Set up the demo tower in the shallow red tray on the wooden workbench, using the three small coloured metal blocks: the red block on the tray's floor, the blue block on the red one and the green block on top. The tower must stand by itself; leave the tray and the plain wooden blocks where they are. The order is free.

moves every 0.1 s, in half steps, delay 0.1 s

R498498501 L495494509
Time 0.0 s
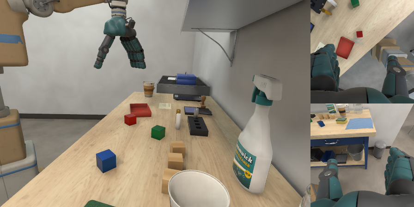C517 R341558263587548491487506401157t500404681i543593684m514593684r486593684l457593684e240518340 L462510434500600500422500438157t500597680i543407683m514407683r486407683l457407683e434418508

R498496501 Le497486497
R498492501 L493496508e493456481
R498490501 Le490438470
R496488499e507488496 Le493438469
R496484499e507484496 Le493438467
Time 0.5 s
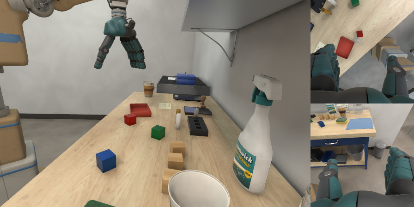C517 R341557263587549491487506401157t500404681i543593684m514593684r486593684l457593684e240517340 L462510434499600501422500438157t500597680i543407683m514407683r486407683l457407683e433411505

R498478501e507482496 Le495438461
R499476502e507480498 Le496438457
R498476501e507480496 L496494505e497440455
R498476501e507478496 Le498442451
R498474501e507476496 Le500444452
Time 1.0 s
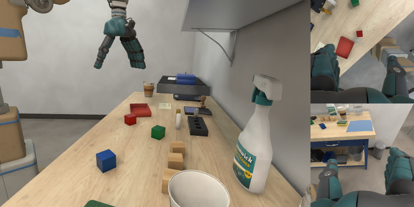C517 R341551263587549491486506401157t500404681i543593684m514593684r486593684l457593684e240511340 L461510434499600501422500438157t500597680i543407683m514407683r486407683l457407683e432394495

R498474501e507476496 Le500448452
R498476501e507478496 Le500454452
R498476501e507480496 Le501460454
R498478501e507480496 Le502464459
R498480501e507484496 Le501470461
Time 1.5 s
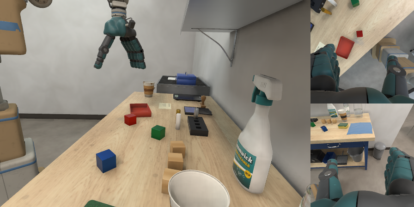C517 R341545263587549491487506401157t500404681i543593684m514593684r486593684l457593684e240505340 L461510434499600501422500438157t500597680i543407683m514407683r486407683l457407683e432384486

R498484501e507486496 Le500474465
R498486501e507490496
R499490502e507494496
hold
hold
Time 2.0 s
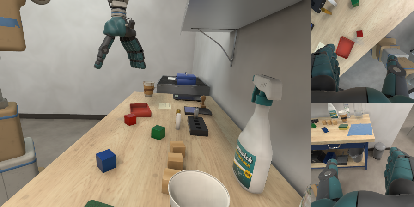C517 R341543263587549491487506401157t500404681i543593684m514593684r486593684l457593684e240502341 L461510434499600501422500438157t500597680i543407683m514407683r486407683l457407683e433381482

R498496501
hold
hold
R498496501 L501510498497500495500t500498500i500502500m500502500r500502500l500502500
L507530492496502493500t500492500i500508500m500508500r500508500l500508500
L512552489493504488500t500488500i500512500m500512500r500512500l500512500
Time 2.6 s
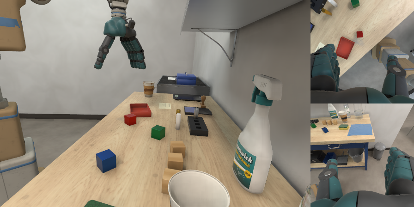C517 R341543263587549491487506401157t500404681i543593684m514593684r486593684l457593684e240502340 L462511434501600500422500438157t500596680i543407684m514407684r486407684l457407684e433381480

L516564488491504483500t500489500i500512500m500512500r500512500l500512500
L508546494492502485500t500490500i500511500m500511500r500511500l500511500
L500516500t500490500i500511500m500511500r500511500l500511500
Lt500490500i500511500m500511500r500511500l500511500
L494494506498500499500t500490499i500511500m500511500r500511500l500511500
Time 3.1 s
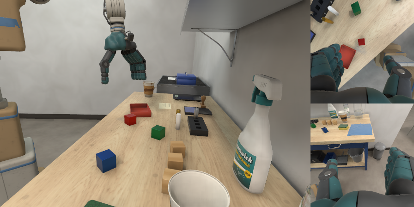C517 R341543263587549491487506401157t500404681i543593684m514593684r486593684l457593684e240502341 L465524431511599495420505440132t500582681i543424684m514424684r486424684l457424684e435382463

Lt500491499i500511500m500511500r500511500l500511500
Lt500491499i500511500m500511500r500511500l500511500
Lt500490500i500511500m500511500r500511500l500511500
Lt500489500i500511500m500511500r500511500l500511500
Lt500489500i500511500m500511500r500511500l500511500
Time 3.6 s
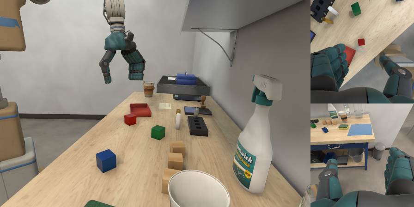C517 R341543263587549491487506401157t500404681i543593684m514593684r486593684l457593684e240502340 L465523431511599494420505440100t500567681i543442684m514442684r486442684l457442684e435383464

Lt500489500i500512500m500512500r500512500l500512500
Lt500489500i500512500m500512500r500512500l500512500
Lt500489500i500510500m500510500r500510500l500510500
Lt500488500i500505500m500505500r500505500l500505500
Lt500488500i500503500m500503500r500503500l500503500
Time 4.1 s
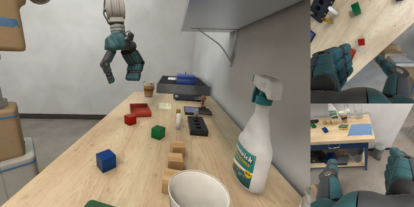C517 R341543263587549491487506401157t500404681i543593684m514593684r486593684l457593684e240502341 L465523431511599494420505440070t500553681i543458684m514458684r486458684l457458684e435383464

Lt500498499i500503499m500503499r500503499l500503499
Lt500492499i500506499m500506499r500506499l500506499
Lt500496500i500501500m500501500r500501500l500501500
L496496507t500494499i500502500m500502500r500502500l500502500
L495494509t500498500i500498500m500498500r500498500l500498500
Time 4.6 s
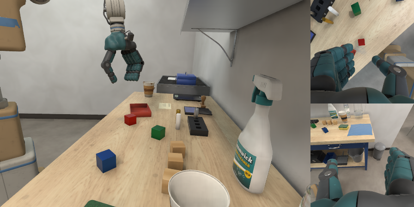C517 R341543263587549491487506401157t500404681i543593684m514593684r486593684l457593684e240502341 L465523431511599494420505440056t500544680i543462683m514462683r486462683l457462683e435383464

L497492510
L500490513498502499500
L501490517496502501500
L500490521496502501500
L502490521496502499500
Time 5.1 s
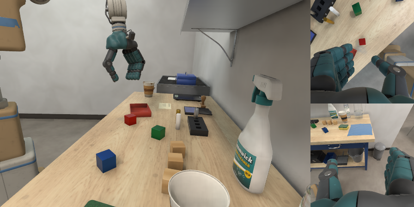C517 R341543263587548491487506401157t500404681i543593684m514593684r486593684l457593684e240502340 L467522434510599491419503441057t500543680i543460683m514460683r486460683l457460683e436384475

L504490522496502499500
L504492522496504499500
L504494522494504498500
L502496521494504498500
L502500521495504496500
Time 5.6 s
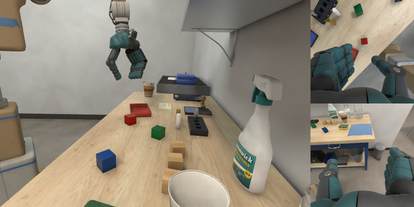C517 R341543263587549491487506401157t500404681i543593684m514593684r486593684l457593684e240502340 L468522438511599487418501443057t500543680i543460683m514460683r486460683l457460683e436391491

L503504518493504496500e495544559
L502506513493504496500e493552558
L503506511494502494500e491562556
L500510506494502494500e487574557
L499512502494502494500
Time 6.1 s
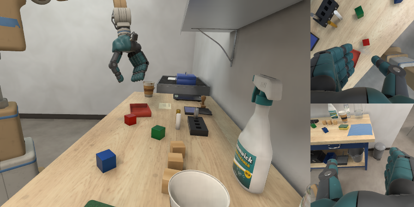C517 R341543263587549491487506401157t500404681i543593684m514593684r486593684l457593684e240502340 L471525440514597480416501446057t500543680i543460683m514460683r486460683l457460683e434406511

L499514498494500494500
L500512494494500492500
L498512491494500492500
L498512487494500494500
L496512486495500494500
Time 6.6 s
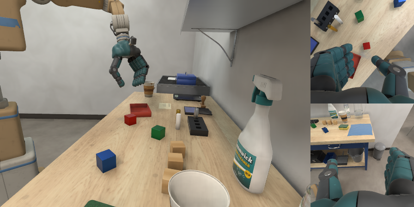C517 R341543263587549491487506401157t500404681i543593684m514593684r486593684l457593684e240502340 L472530438519595475416503447057t500543680i543460683m514460683r486460683l457460683e430427522

L498510487497500495500
L498508487497498497500
L497506491497498497500
L496504493497500497500
hold
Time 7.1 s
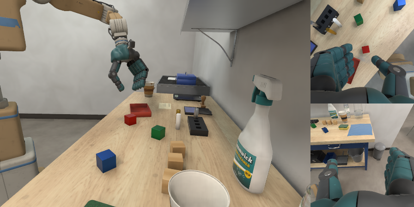C517 R341543263587549491487506401157t500404681i543593684m514593684r486593684l457593684e240502340 L472534434522593472416504446057t500543680i543460683m514460683r486460683l457460683e426443525

L496496499
hold
hold
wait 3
L495492503
L493492504
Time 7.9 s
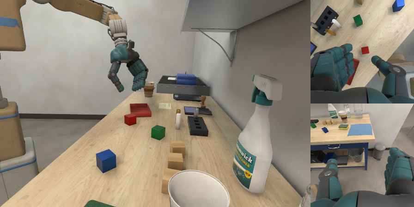C517 R341543263587549491487506401157t500404681i543593684m514593684r486593684l457593684e240502340 L472534434523593471416504446057t500543680i543460683m514460683r486460683l457460683e426445525

hold
L497494503
hold
hold
L498500499501498498500
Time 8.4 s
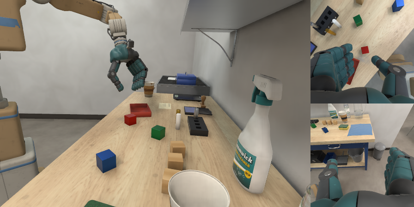C517 R341543263587549491487506401157t500404681i543593684m514593684r486593684l457593684e240502340 L471533434523593471416504446057t500543680i543460683m514460683r486460683l457460683e426443525

L498506493501498496500
L498516487501498496500
L499526481504496495500
L501538477505496491500
L499550475507496490500
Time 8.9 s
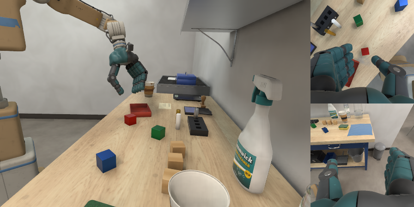C517 R341543263587549491487506401157t500404681i543593684m514593684r486593684l457593684e240502340 L472537431526593473417507445057t500543680i543460683m514460683r486460683l457460683e423459523

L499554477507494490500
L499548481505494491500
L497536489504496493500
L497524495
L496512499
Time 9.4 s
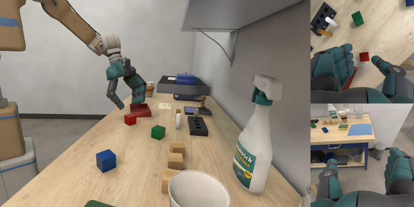C517 R341543263587549491486506401157t500404681i543593684m514593684r486593684l457593684e240502340 L472552425534592480420517442057t500543680i543460683m514460683r486460683l457460683e410490511

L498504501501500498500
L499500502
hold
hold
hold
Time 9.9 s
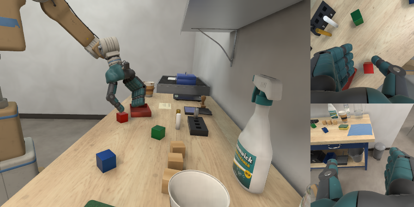C517 R341543263587549491487506401157t500404681i543593684m514593684r486593684l457593684e240502340 L472553425535592480420518442057t500543680i543460683m514460683r486460683l457460683e409492511

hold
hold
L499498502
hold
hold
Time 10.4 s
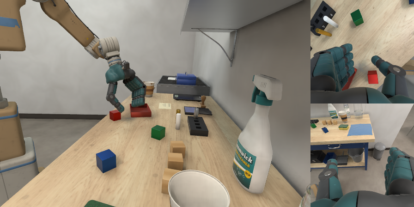C517 R341543263587549491487506401157t500404681i543593684m514593684r486593684l457593684e240502340 L473553425535592480420518442057t500543680i543460683m514460683r486460683l457460683e409492511

L495496503t500501500i500499500m500499500r500499500l500499500
L481496513498498501500t500503500i500496500m500496500r500496500l500496500
L464498523498494501500
L451498531495492503500
L443500537494492505500i500499500m500499500r500499500l500499500
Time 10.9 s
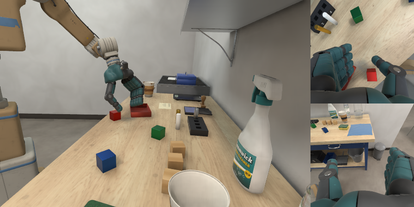C517 R341543263587549491487506401157t500404681i543593684m514593684r486593684l457593684e240502340 L468553428535592480422516439062t500545680i543457683m514457683r486457683l457457683e406489517

L440504538494492506500
L446512534494490506500
L459530525494492505500
L474546517497496503500
L487546509499498502500
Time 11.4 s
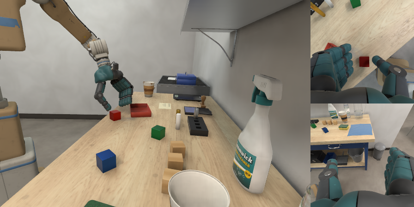C517 R341543263587549491487506401157t500404681i543593684m514593684r486593684l457593684e240502340 L454558437532592477426509433063t500545680i543457683m514457683r486457683l457457683e395489524

L495538503
L498524501
L499512502
hold
hold
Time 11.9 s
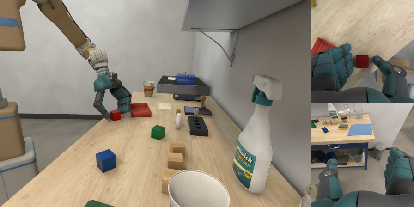C517 R341543263587549491487506401157t500404681i543593684m514593684r486593684l457593684e240502340 L454566437532592478427509432063t500545680i543457683m514457683r486457683l457457683e390494522

hold
Lt500495500i500505500m500505500r500505500l500505500
Lt500489500i500511500m500511500r500511500l500511500
Lt500488500i500512500m500512500r500512500l500512500
Lt500488500i500512500m500512500r500512500l500512500
Lt500498500i500501500m500501500r500501500l500501500
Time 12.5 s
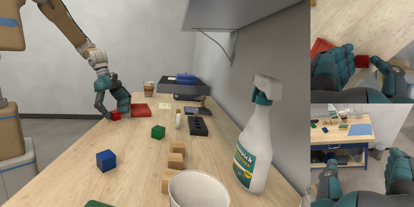C517 R341543263587549491487506401157t500404681i543593684m514593684r486593684l457593684e240502340 L454567437532592478427509432045t500537680i543467683m514467683r486467683l457467683e390494522

Lt500491498i500503499m500503499r500503499l500503499
Lt500501500i500503500m500499500r500503500l500503500
Lt500493499m500504500
Lt500486496i500506499m500506499r500506499l500506499
Lt500480494i500508498m500508498r500508498l500508498
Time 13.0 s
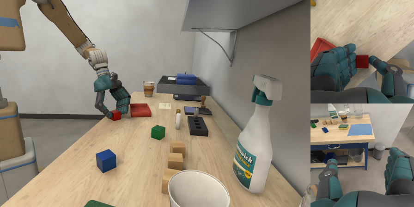C517 R341543263587549491487506401157t500404681i543593684m514593684r486593684l457593684e240502340 L454567437532592478427509432037t500534680i543471683m514471683r486471683l457471683e390494522

L498490501t500482494i500507498m500507498r500507498l500507498
L498478501t500484495m500508498r500508498
L498460501500496500500t500486496m500507498r500507498
L499444502500490500500t500487496
L503432503500482500500
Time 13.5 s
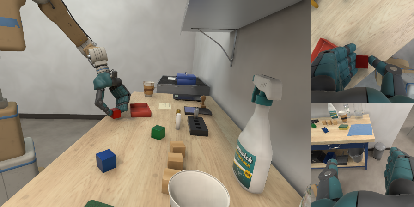C517 R341543263587549491487506401157t500404681i543593684m514593684r486593684l457593684e240502340 L453562437532592478428509432034t500531679i543471683m514471683r486471683l457471683e393491523

L508428509500472500500t500488497i500506499l500506499
L516432517500466500500
L526442525500464500500r500506499
L534456531500462500500m500506499
L539468537500462500500
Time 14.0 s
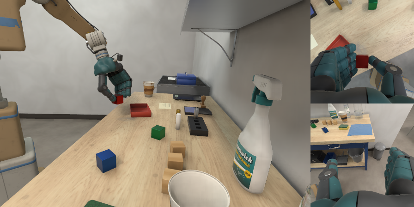C517 R341543263587548491487506401157t500404681i543593684m514593684r486593684l457593684e240502340 L458544441537592488451509413035t500532680i543471683m514471683r486471683l457471683e410473527

L540480539500464500500
L540488539500464500500t500489497
L540494539501464498500i500505498l500505498
L540500539501464498500m500505498r500505498
L540506539501464498500t500490497
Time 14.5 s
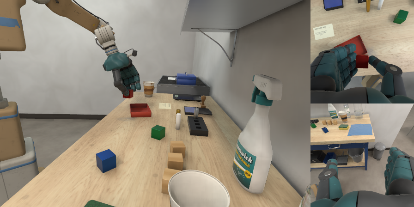C517 R341543263587549491487506401157t500404681i543593684m514593684r486593684l457593684e240502340 L469542451539592500481508402035t500532680i543471684m514471684r486471684l457471684e416464527

L540512539501464498500t500490498i500505499l500505499
L539522537500466500500i500505499l500505499
L539530537500464500500t500488497m500506499r500506499
L534534533501468498500
L524534524501474498500
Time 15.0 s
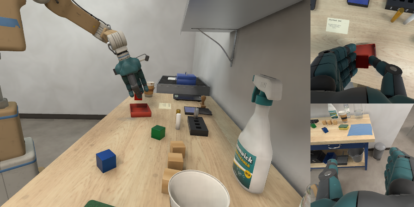C517 R341543263587549491487506401157t500404681i543593684m514593684r486593684l457593684e240502340 L480548461536592513515508401035t500532680i543471683m514471683r486471683l457471683e417470523

L514528517501480498500
L508520509501488498500
L503510505501494498500
L499502504t500489498m500505499r500505499
hold
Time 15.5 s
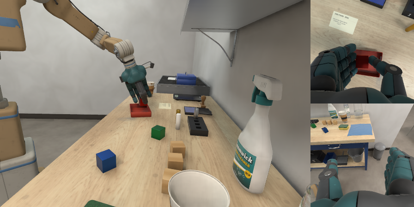C517 R341543263587549491487506401157t500404681i543593684m514593684r486593684l457593684e240502340 L485556466534592519531509405035t500532680i543471683m514471683r486471683l457472683e415479518

L498496501
L498496499500498500500t500490498
Li500504499l500504499
Lt500491498m500504499
L495500503r500504499
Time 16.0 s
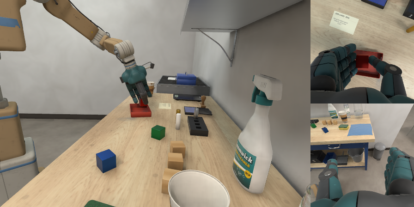C517 R341543263587549491487506401157t500404681i543593684m514593684r486593684l457593684e240502340 L486556466534592520532509406035t500532680i543471684m514471684r486471684l457471684e415479518

L494512505t500492498
L496522505
L499528502500500500500
L498528499
L496522499
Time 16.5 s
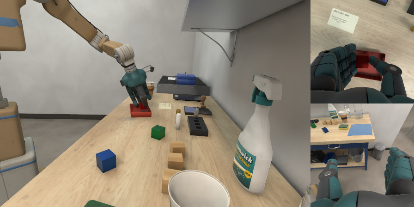C517 R341543263587549491487506401157t500404681i543593684m514593684r486593684l457593684e240502340 L485561466533592520532509406035t500532680i543471684m514471684r486471684l457471684e413483516

L496512501
L498506501
L498502501
hold
hold
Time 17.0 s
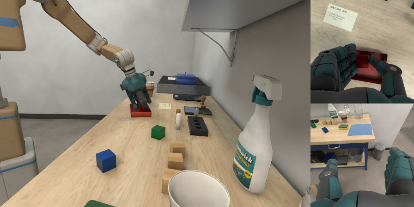C517 R341543263587549491487506401157t500404681i543593684m514593684r486593684l457593684e240502340 L485566466534592520532509406035t500532680i543471684m514471684r486471684l457471684e411487515

hold
L498502501t500494498i500503499m500503499r500503499l500503499
Lt500498500i500501500m500501500r500501500l500501500
Lt500501500i500499500m500499500r500499500l500499500
L498500501t500502500i500499500m500499500r500499500l500499500
Lt500502500i500498500m500498500r500498500l500498500
Lt500503500i500497500m500497500r500497500l500497500
Lt500506500i500494500m500494500r500494500l500494500
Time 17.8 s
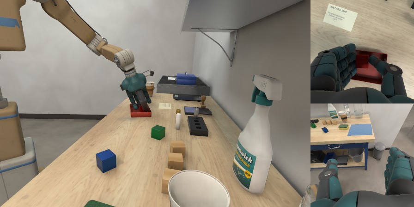C517 R341543263587549491487506401157t500404681i543593684m514593684r486593684l457593684e240502340 L485566466534592520532509406039t500534680i543470684m514470684r486470684l457470684e411487514

Lt500507500i500493500m500491500r500493500l500491500
Lm500494500l500491500
Lt500503500m500497500l500493500
hold
Lt500501500
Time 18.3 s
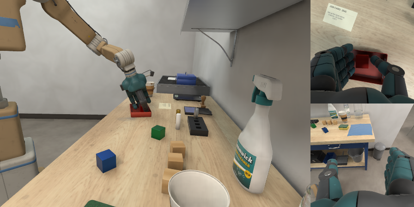C517 R341543263587549491487506401157t500404681i543593684m514593684r486593684l457593684e240502340 L485566466533592520532509406053t500540680i543462684m514462684r486462684l457462684e411487514

L498490501
L498478501
L498458501l500499500
L498438501500502500500l500501500
L497424491499508502500
L491416466499516504500
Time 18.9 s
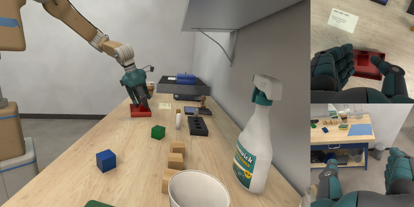C517 R341543263587549491487506401157t500404681i543593684m514593684r486593684l457593684e240502340 L485556466534592519531509405053t500541680i543462684m514462684r486462684l457462684e416477519

L487424440499524504500
L484444416497528503500
L484466401496530505500
L482480394496532505500
L482490394496532505500
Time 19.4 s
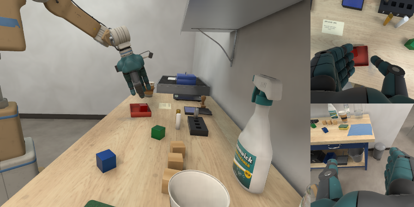C517 R341543263587549491487506401157t500404681i543593684m514593684r486593684l457593684e240502340 L482542446534594509507507400053t500541680i543462684m514462684r486462684l457462684e421480511

L481494396496532505500
L481496398496534505500
L481496396496536505500
L481496396494536505500
L481496396494534505500
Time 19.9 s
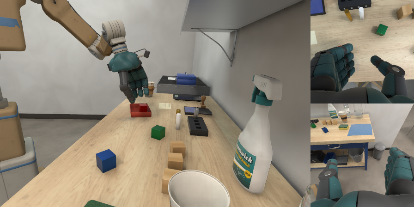C517 R341543263587549491486506401157t500404681i543593684m514593684r486593684l457593684e240502340 L478542419530595498478505403053t500541680i543462684m514462684r486462684l457462684e421494493

L481494396497534503500
L483494397497536503500
L483496399494534505500
L483498399494534505500
L483500399494532505500
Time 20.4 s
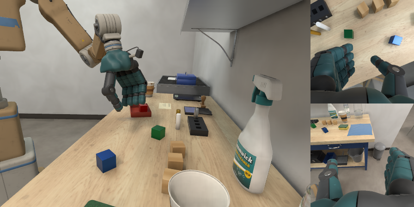C517 R341543263587549491486506401157t500404681i543593684m514593684r486593684l457593684e240502341 L473542387521596484444499417053t500541680i543462684m514462684r486462684l457462684e419503463

L483504399494532505500
L485510399497530503500
L486520400497528503500
L487526412495524503500
L489532434496518501500
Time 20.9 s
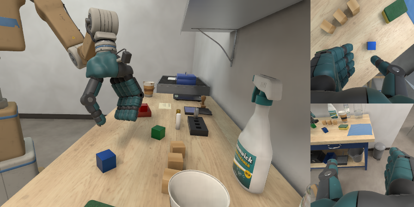C517 R341543263587549491486506401157t500404681i543593684m514593684r486593684l457593684e239502341 L470545361512597478424494435053t500541680i543462684m514462684r486462684l457462684e417502443

L492530458496512501500
L496522478498508501500
L500514494498504499500
L500506500
L501502504
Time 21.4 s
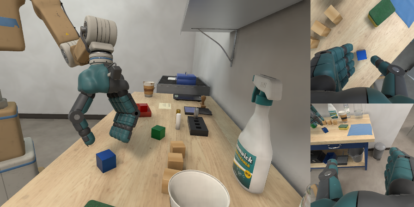C517 R340543263587549491487506401157t500404681i543593684m514593684r486593684l457593684e239502341 L468552349508597475417492445053t500541680i543462684m514462684r486462684l457462684e415500433

L501498502
hold
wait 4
L502498507
hold
hold
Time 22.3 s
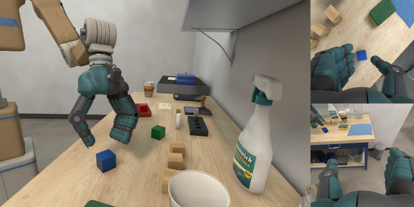C517 R341543263587548491487506401157t500404681i543593684m514593684r486593684l457593684e239502341 L468553349508596475417492445053t500541680i543462684m514462684r486462684l457462684e415501433

L499496502
hold
L499498502t500502500i500498500m500498500r500498500l500498500
L500510500t500506500i500495500m500495500r500495500l500495500
L499524496
L499538496
L500544500i500498500m500498500r500498500l500498500
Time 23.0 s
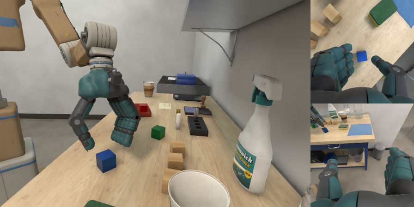C517 R341543263587548491487506401157t500404681i543593684m514593684r486593684l457593684e239502341 L468556349508596475417492445060t500544680i543459684m514459684r486459684l457459684e414500432

L499540504498498499500
L499532504
L499518504
L501508504
hold
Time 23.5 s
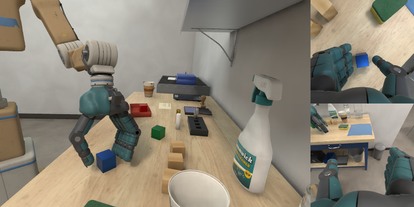C517 R341543263587548491487506401157t500404681i543593684m514593684r486593684l457593684e239502341 L468566348508596474417492444063t500546680i543457684m514457684r486457684l457457684e412502432

hold
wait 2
Lt500498500i500502500m500502500r500502500l500502500
Lt500492500i500508500m500508500r500508500l500508500
Lt500488500i500512500m500512500r500512500l500512500
Lt500488500i500512500m500512500r500512500l500512500
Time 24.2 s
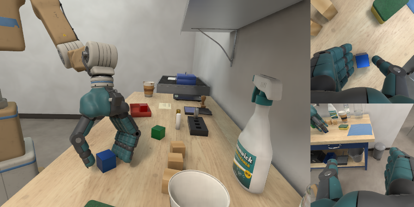C517 R341543263587548491487506401157t500404681i543593684m514593684r486593684l457593684e239502341 L468567348508596474417492444053t500542680i543463684m514463684r486463684l457463684e412502432

Lt500492500i500506500m500506500r500506500l500506500
Lt500494499
Lt500488497i500505499m500505499r500505499l500505499
Lt500481494i500508498m500508498r500508498l500508498
Lt500481494i500508498m500509498r500508498l500508498
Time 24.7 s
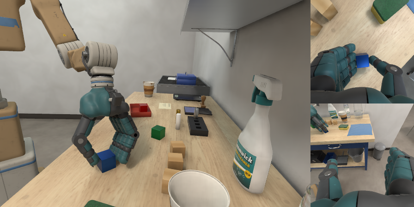C517 R341543263587548491487506401157t500404681i543593684m514593684r486593684l457593684e239502341 L468567348508596474417492444037t500533680i543470683m514470683r486470683l457470683e412502432

L499484504i500509498m500510498r500509498l500509498
L499470504t500485496i500508498l500508498
L499448504500496500500t500486496m500509498
L500430508500492500500t500487497r500508498l500507498
L502418528500486500500i500507498m500508498
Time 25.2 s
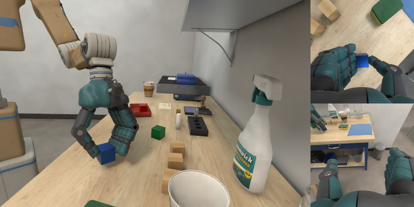C517 R341543263587548491487506401157t500404681i543593684m514593684r486593684l457593684e239502341 L468557349510596474419492442035t500531679i543471684m514471684r486471684l457471683e413501433

L503418551499480502500t500488497r500507498
L508434578499474502500
L509456595499472502500t500488497i500506498l500506498
L510474603501470502500
L512484606501470502500t500489497m500507498
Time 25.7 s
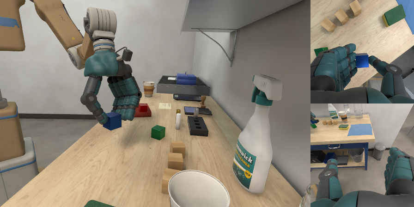C517 R340543263587548491487506401157t500404681i543593684m514593684r486593684l457593684e239502341 L470542366515596476433492426035t500532679i543471683m514471683r486471683l457471683e417503446

L511494608499470502500
L511498608500468500500
L509498607502466501500
L510498605501466502500
L512498606501466502500
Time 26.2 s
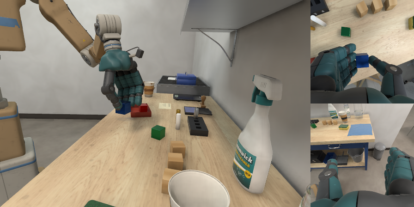C517 R341543263587548491487506401157t500404681i543593684m514593684r486593684l457593684e239502341 L473541394521596482459492409035t500532679i543471683m514471683r486471683l457471683e419502473

L512498606500466500500
L509498607500466500500
L509496607502468501500
L510496605502468501500
L509496603500468500500
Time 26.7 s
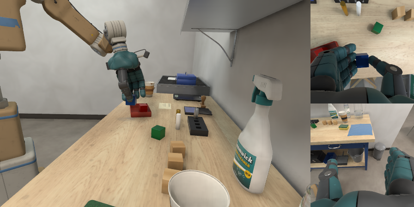C517 R341543263587549491487506401157t500404681i543593684m514593684r486593684l457593684e240502340 L476541423525596489489492401035t500532679i543471683m514471683r486471683l457471683e422488501

L509500603500470500500
L509502603500472500500
L508506605501472502500
L509510603502474501500
L507514586500478500500
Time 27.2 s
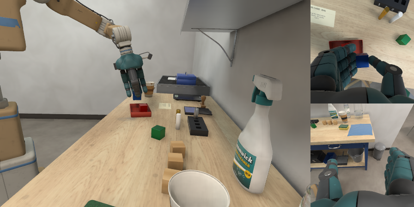C517 R341543264587549491487506401157t500404681i543593684m514593684r486593684l457593684e240502340 L479544454527596497520492402035t500532679i543471683m514471683r486471683l457471683e422457525

L505516566500484500500
L502514542502490501500
L499510525502494501500
L497504511
L496498505
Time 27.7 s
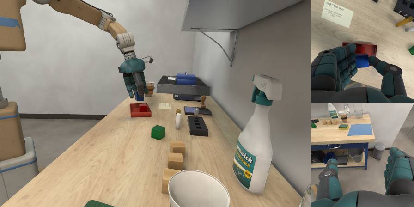C517 R341543263587549491487506401157t500404681i543593684m514593684r486593684l457593684e240502340 L481549465526596500529492405035t500532679i543471683m514471683r486471683l457471683e421452528

L497496503501500498500
hold
hold
hold
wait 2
L494492498
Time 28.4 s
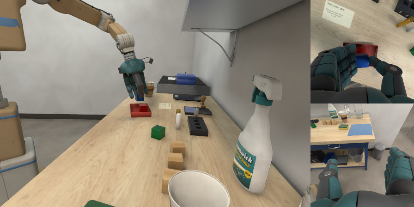C517 R341543263587549491487506401157t500404681i543593684m514593684r486593684l457593684e240502340 L481549465527596500529492405035t500532679i543471683m514471683r486471683l457471683e420453528

L493492496
hold
hold
hold
L506500506
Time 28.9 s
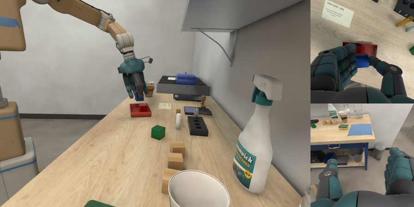C517 R341543263587549491487506401157t500404681i543593684m514593684r486593684l457593684e240502340 L480548464527596500529492405035t500532679i543471683m514471683r486471683l457471683e420453528

L516506509500502500500
L520514510500504500500
L519520508500506500500
L511520505
L501516502
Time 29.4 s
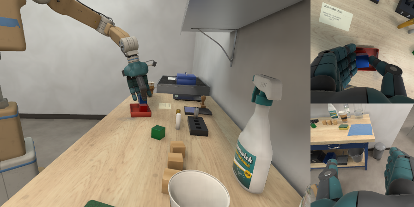C517 R341543263587549491487506401157t500404681i543593684m514593684r486593684l457593684e240502340 L485553466526596499526492404035t500532679i543471683m514471683r486471683l457471683e419458527

L498508501
L496504501
hold
hold
hold
Lt500494499i500503499m500504499r500503499l500503499
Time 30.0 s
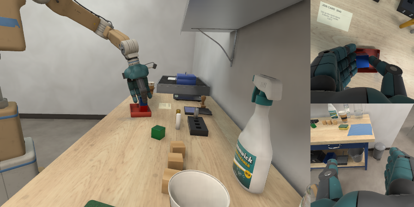C517 R341543263587549491487506401157t500404681i543593684m514593684r486593684l457593684e240502340 L485556466527596500525493404035t500532679i543471683m514471683r486471683l457471683e418463526

Lt500499500i500499500m500499500r500499500l500499500
L498498501t500501500
L498496501t500501500i500498500m500498500r500498500l500498500
Lt500502500i500498500m500498500r500498500l500498500
Lt500503500i500497500m500497500r500497500l500497500
Lt500510500i500491500m500490500r500491500l500491500
Lt500513500i500489500m500488500r500489500l500489500
Lt500510500
Li500495500r500495500l500495500
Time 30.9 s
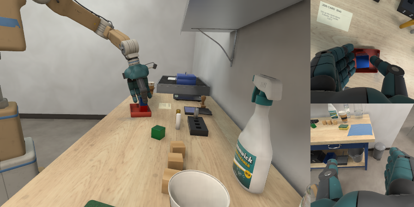C517 R341543263587549491487506401157t500404681i543593684m514593684r486593684l457593684e240502340 L485556466527596499526492404052t500540680i543462683m514462683r486462683l457462683e418463526

Lm500498500
L496486501
L496472501
L498452501
L498434499500502500500
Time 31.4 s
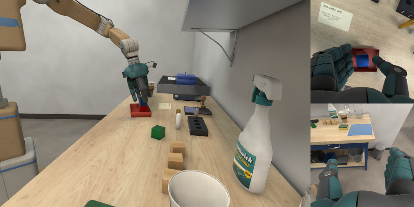C517 R341543263587549491487506401157t500404681i543593684m514593684r486593684l457593684e240502340 L485552466527596499526492404063t500546680i543457683m514457683r486457683l457457683e420455527

L503430478501510498500
L510436445501520496500
L519456418504526495500
L521478404504530495500
L522494398504532495500
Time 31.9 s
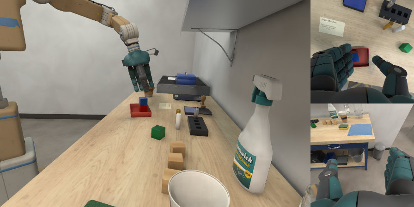C517 R341543263587549491486506401157t500404681i543593684m514593684r486593684l457593684e240502340 L489538453529596497510493401063t500546680i543457683m514457683r486457683l457457683e426456521

L521500396502534492500
L521504398502534492500
L521506398502534492500
L521510398504534493500
L520516399504534493500
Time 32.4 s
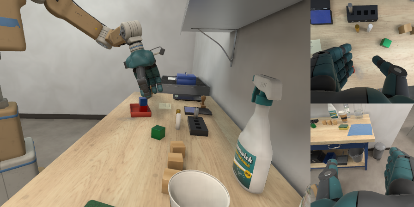C517 R341543263587549491486506401157t500404681i543593684m514593684r486593684l457593684e240502341 L496540425532594490478497403063t500546680i543457683m514457683r486457683l457457683e428484497

L520522399502532492500
L521530404502530492500
L518534420502524492500
L512536441500518494500
L507530464499512496500
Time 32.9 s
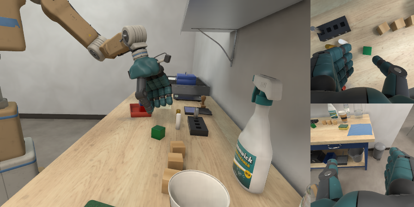C517 R341543263587549491486506401157t500404681i543593684m514593684r486593684l457593684e239502341 L502548399532593484452502412063t500546680i543457683m514457683r486457683l457457683e427495472

L503520482499506498500
L501510496499502498500
L498504499
hold
hold
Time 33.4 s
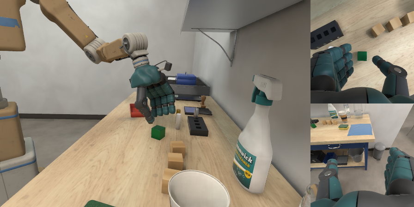C517 R341543263587549491487506401157t500404681i543593684m514593684r486593684l457593684e239502341 L502553395533593482448502415063t500546680i543457683m514457683r486457683l457457683e425497469

L499498502
hold
L501500502500502500500
L506512500
L511528499501504498500
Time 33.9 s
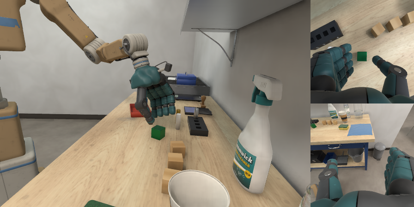C517 R341543263587549491487506401157t500404681i543593684m514593684r486593684l457593684e239502341 L503553395533593482447502415063t500546680i543457683m514457683r486457683l457457683e426497469

L506542500
L502546501
L498540501
L497528503
L497516503500500500500
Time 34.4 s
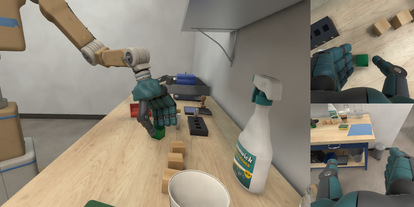C517 R341543263587549491487506401157t500404681i543593684m514593684r486593684l457593684e239502341 L505565395533593482446503416063t500546680i543457683m514457683r486457683l457457683e424499465

L498506501
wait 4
L499498504
hold
Ll500499500
L499498504
hold
hold
Lt500497500i500504500m500504500r500504500l500503500
Lt500491500i500509500m500509500r500509500l500509500
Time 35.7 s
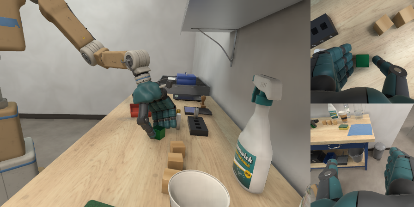C517 R341543263587549491487506401157t500404681i543593684m514593684r486593684l457593684e239502341 L505567395533593482446503416063t500546680i543457683m514457683r486457683l457457683e423499464

Lt500489500i500512500m500512500r500512500l500512500
Lt500488500i500512500m500512500r500512500l500512500
L498498499t500489500i500505500m500505500r500505500l500505500
Lt500496500i500505500m500505500r500505500l500505500
Lt500499500i500501500m500501500r500501500l500501500
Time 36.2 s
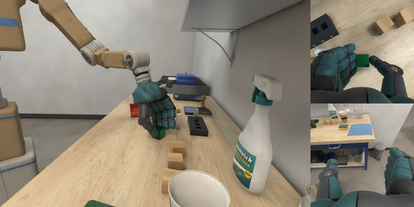C517 R341543263587549491487506401157t500404681i543593684m514593684r486593684l457593684e240502341 L505567395533593482446503416039t500534680i543470683m514470683r486470683l457470683e423499464

Lt500494498i500503499m500503499r500503499l500503499
Lt500486495i500506498m500506498r500506498l500506498
Lt500484495i500507498
L496494499t500484495i500508498m500508498r500508498l500508498
L496480499t500485496
L498462501t500486496
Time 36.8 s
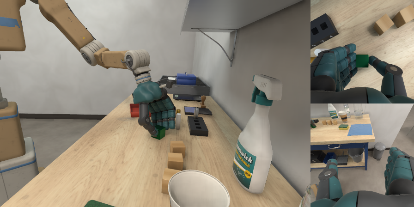C517 R341543263587549491487506401157t500404681i543593684m514593684r486593684l457593684e240502341 L505567395532593482446503416034t500531679i543471683m514471683r486471683l457471683e423499464

L499438504498494499500t500487497i500507499m500507499r500507499l500506499
L495418509500488500500t500489497i500506499m500506499r500506499
L491404522500480500500t500487497
L483402541500474500500
L474418565500470500500
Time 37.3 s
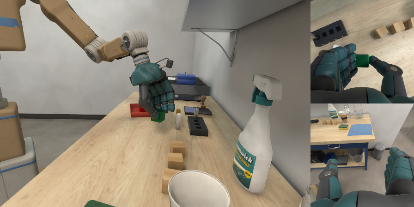C517 R341543263587549491487506401157t500404681i543593684m514593684r486593684l457593684e239502341 L503548398535593486456503410035t500532679i543472683m514472683r486472683l457472683e426496470

L468438584500466500500
L464460598499464502500
L464476604499464502500t500488497
L462490605499464502500
L462496605501464502500
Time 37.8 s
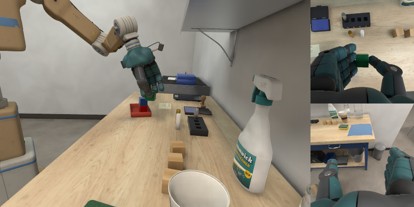C517 R341543263587548491487506401157t500404681i543593684m514593684r486593684l457593684e239502341 L495536422538592497486502401035t500532679i543472683m514472683r486472683l457472683e427487492

L462498605502464501500
L462498605500466500500
L459500607499468502500
L461502601501470502500
L468504584502476501500
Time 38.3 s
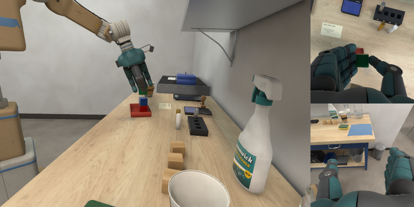C517 R341542264587549491487506401157t500404681i543593684m514593684r486593684l457593684e240502340 L483537453537592510521502402035t500532679i543472683m514472683r486472683l457472683e424463521

L476504564502482501500
L483502543501490502500
L489500524499494502500t500489497
L494498513
L496496507
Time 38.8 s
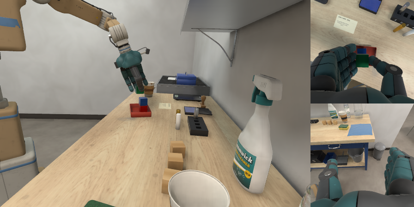C517 R341543263587549491487506401157t500404681i543593684m514593684r486593684l457593684e240502340 L480539464535593513530502405035t500532679i543472683m514472683r486472683l457472683e423452526

L497494503502500501500
hold
L496496501
hold
L499496502
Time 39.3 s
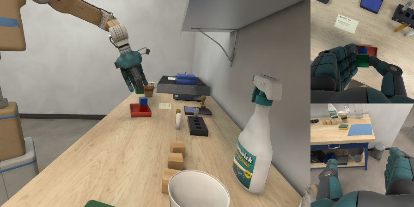C517 R341543263587549491487506401157t500404681i543593684m514593684r486593684l457593684e240502340 L480539464535593514530503405035t500532679i543472683m514472683r486472683l457472683e423452526

L508498507
L516506509
L519514508500498500500
L515520507
L507518504
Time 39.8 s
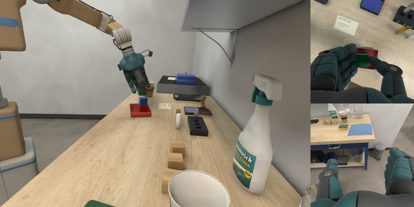C517 R341543263587549491487506401157t500404681i543593684m514593684r486593684l457593684e240502340 L484542465534593514531503405035t500532679i543472683m514472683r486472683l457472683e422456525

L499512502
L496506501
L496502501
hold
hold
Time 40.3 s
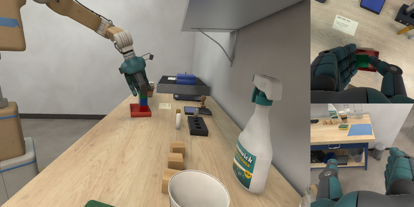C517 R341543263587549491487506401157t500404681i543593684m514593684r486593684l457593684e240502340 L484546466535593514531503405035t500532679i543472683m514472683r486472683l457472683e420462525

hold
L498500501t500493498i500503499m500504499r500504499l500503499
L497502503t500498500i500501500m500501500r500501500l500501500
L497500503t500501500i500499500m500499500r500499500l500499500
Lt500501500i500498500m500498500r500498500l500498500
Lt500502500i500497500m500497500r500497500l500497500
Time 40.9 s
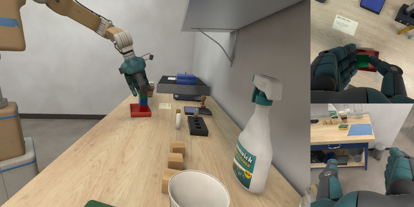C517 R341543263587549491487506401157t500404681i543593684m514593684r486593684l457593684e240502340 L484546465535593514531503405037t500534680i543471683m514471683r486471683l457471683e420463524

Lt500502500i500497500m500497500r500497500l500497500
Lt500507500i500492500m500492500r500492500l500492500
L498494501t500515500i500488500m500488500r500488500l500488500
Lt500512501
Lt500508501
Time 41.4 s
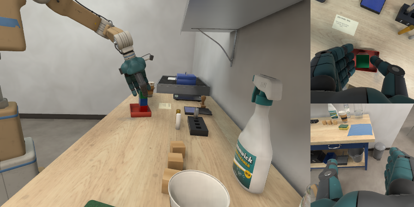C517 R341543263587549491487506401157t500404681i543593684m514593684r486593684l457593684e240502340 L485546466535593514531503405055t500541680i543461684m514461684r486461684l457461684e420463525

L496494499
Lt500501500
hold
hold
L498484501t500505500i500494500m500494500r500494500l500494500
L496468501t500511500i500489500m500489500r500489500l500489500
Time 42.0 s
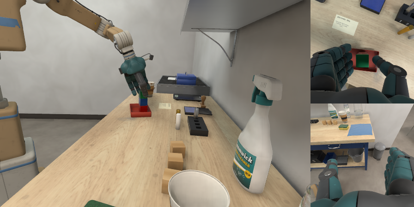C517 R341543263587549491487506401157t500404681i543593684m514593684r486593684l457593684e240502340 L484546466535593514531503405064t500546680i543457684m514457684r486457684l457457684e420463525

L496450501t500516500i500484500m500484500r500484500l500484500
L496436499t500519500i500482500m500482500r500482500l500482500
L494426484t500521500i500481500m500481500r500481500l500481500
L490424464500500500500t500521500i500482500m500482500r500482500l500482500
L487436440t500521500i500485500m500485500r500485500l500485500
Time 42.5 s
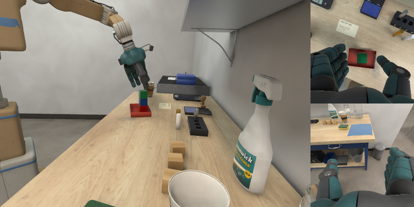C517 R341543264587549491487506401157t500404681i543593684m514593684r486593684l457593684e240502340 L484531463535593514531503405107t500566681i543434684m514434684r486434684l457434684e428439523

L485452424t500518500i500486500m500486500r500486500l500486500
L486470414t500521499i500482500m500482500r500482500l500482500
L485480412i500488501m500488501r500488501l500488501
L484486422t500510500
L485490439i500495499m500495499r500495499l500495499
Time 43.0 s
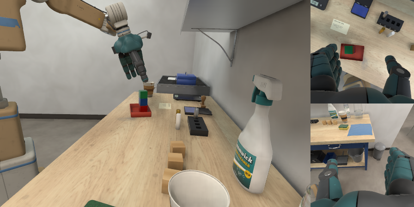C517 R341543263587549491487506401157t500404681i543593684m514593684r486593684l457593684e240502340 L481522444535593514531503405154t500591681i543411684m514411684r486411684l457411684e431463512

L489494459t500502500
L490496476i500497499m500497499r500497499l500497499
L495496490
hold
hold
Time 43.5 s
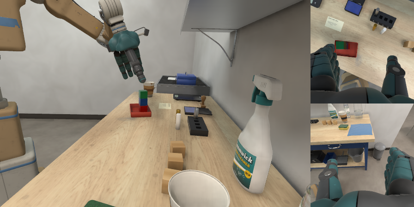C517 R341543263587549491486506401157t500404681i543593684m514593684r486593684l457593684e240502341 L480521433535593514531503405157t500596681i543407683m514407683r486407683l457407683e431478500

hold
hold
hold
L497498503
L498498506
hold
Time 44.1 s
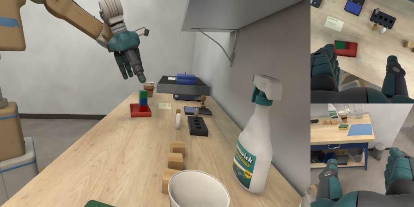C517 R341543263587549491487506401157t500404681i543593684m514593684r486593684l457593684e240502340 L480521433535593514531503405157t500596681i543407683m514407683r486407683l457407683e430478500

hold
hold
hold
hold
hold
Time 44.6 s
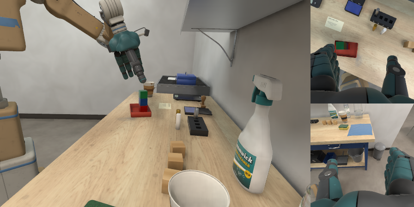C517 R341543263587549491487506401157t500404681i543593684m514593684r486593684l457593684e240502340 L480521434535593514531503405157t500596681i543407683m514407683r486407683l457407683e430477501

hold
hold
hold
hold
hold
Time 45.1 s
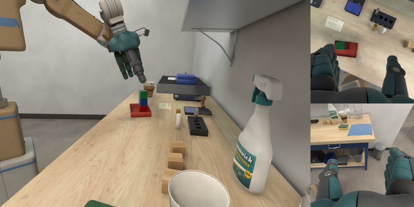C517 R341543263587549491487506401157t500404681i543593684m514593684r486593684l457593684e240502340 L480521434535593514531503405157t500596681i543407683m514407683r486407683l457407683e430477501

done
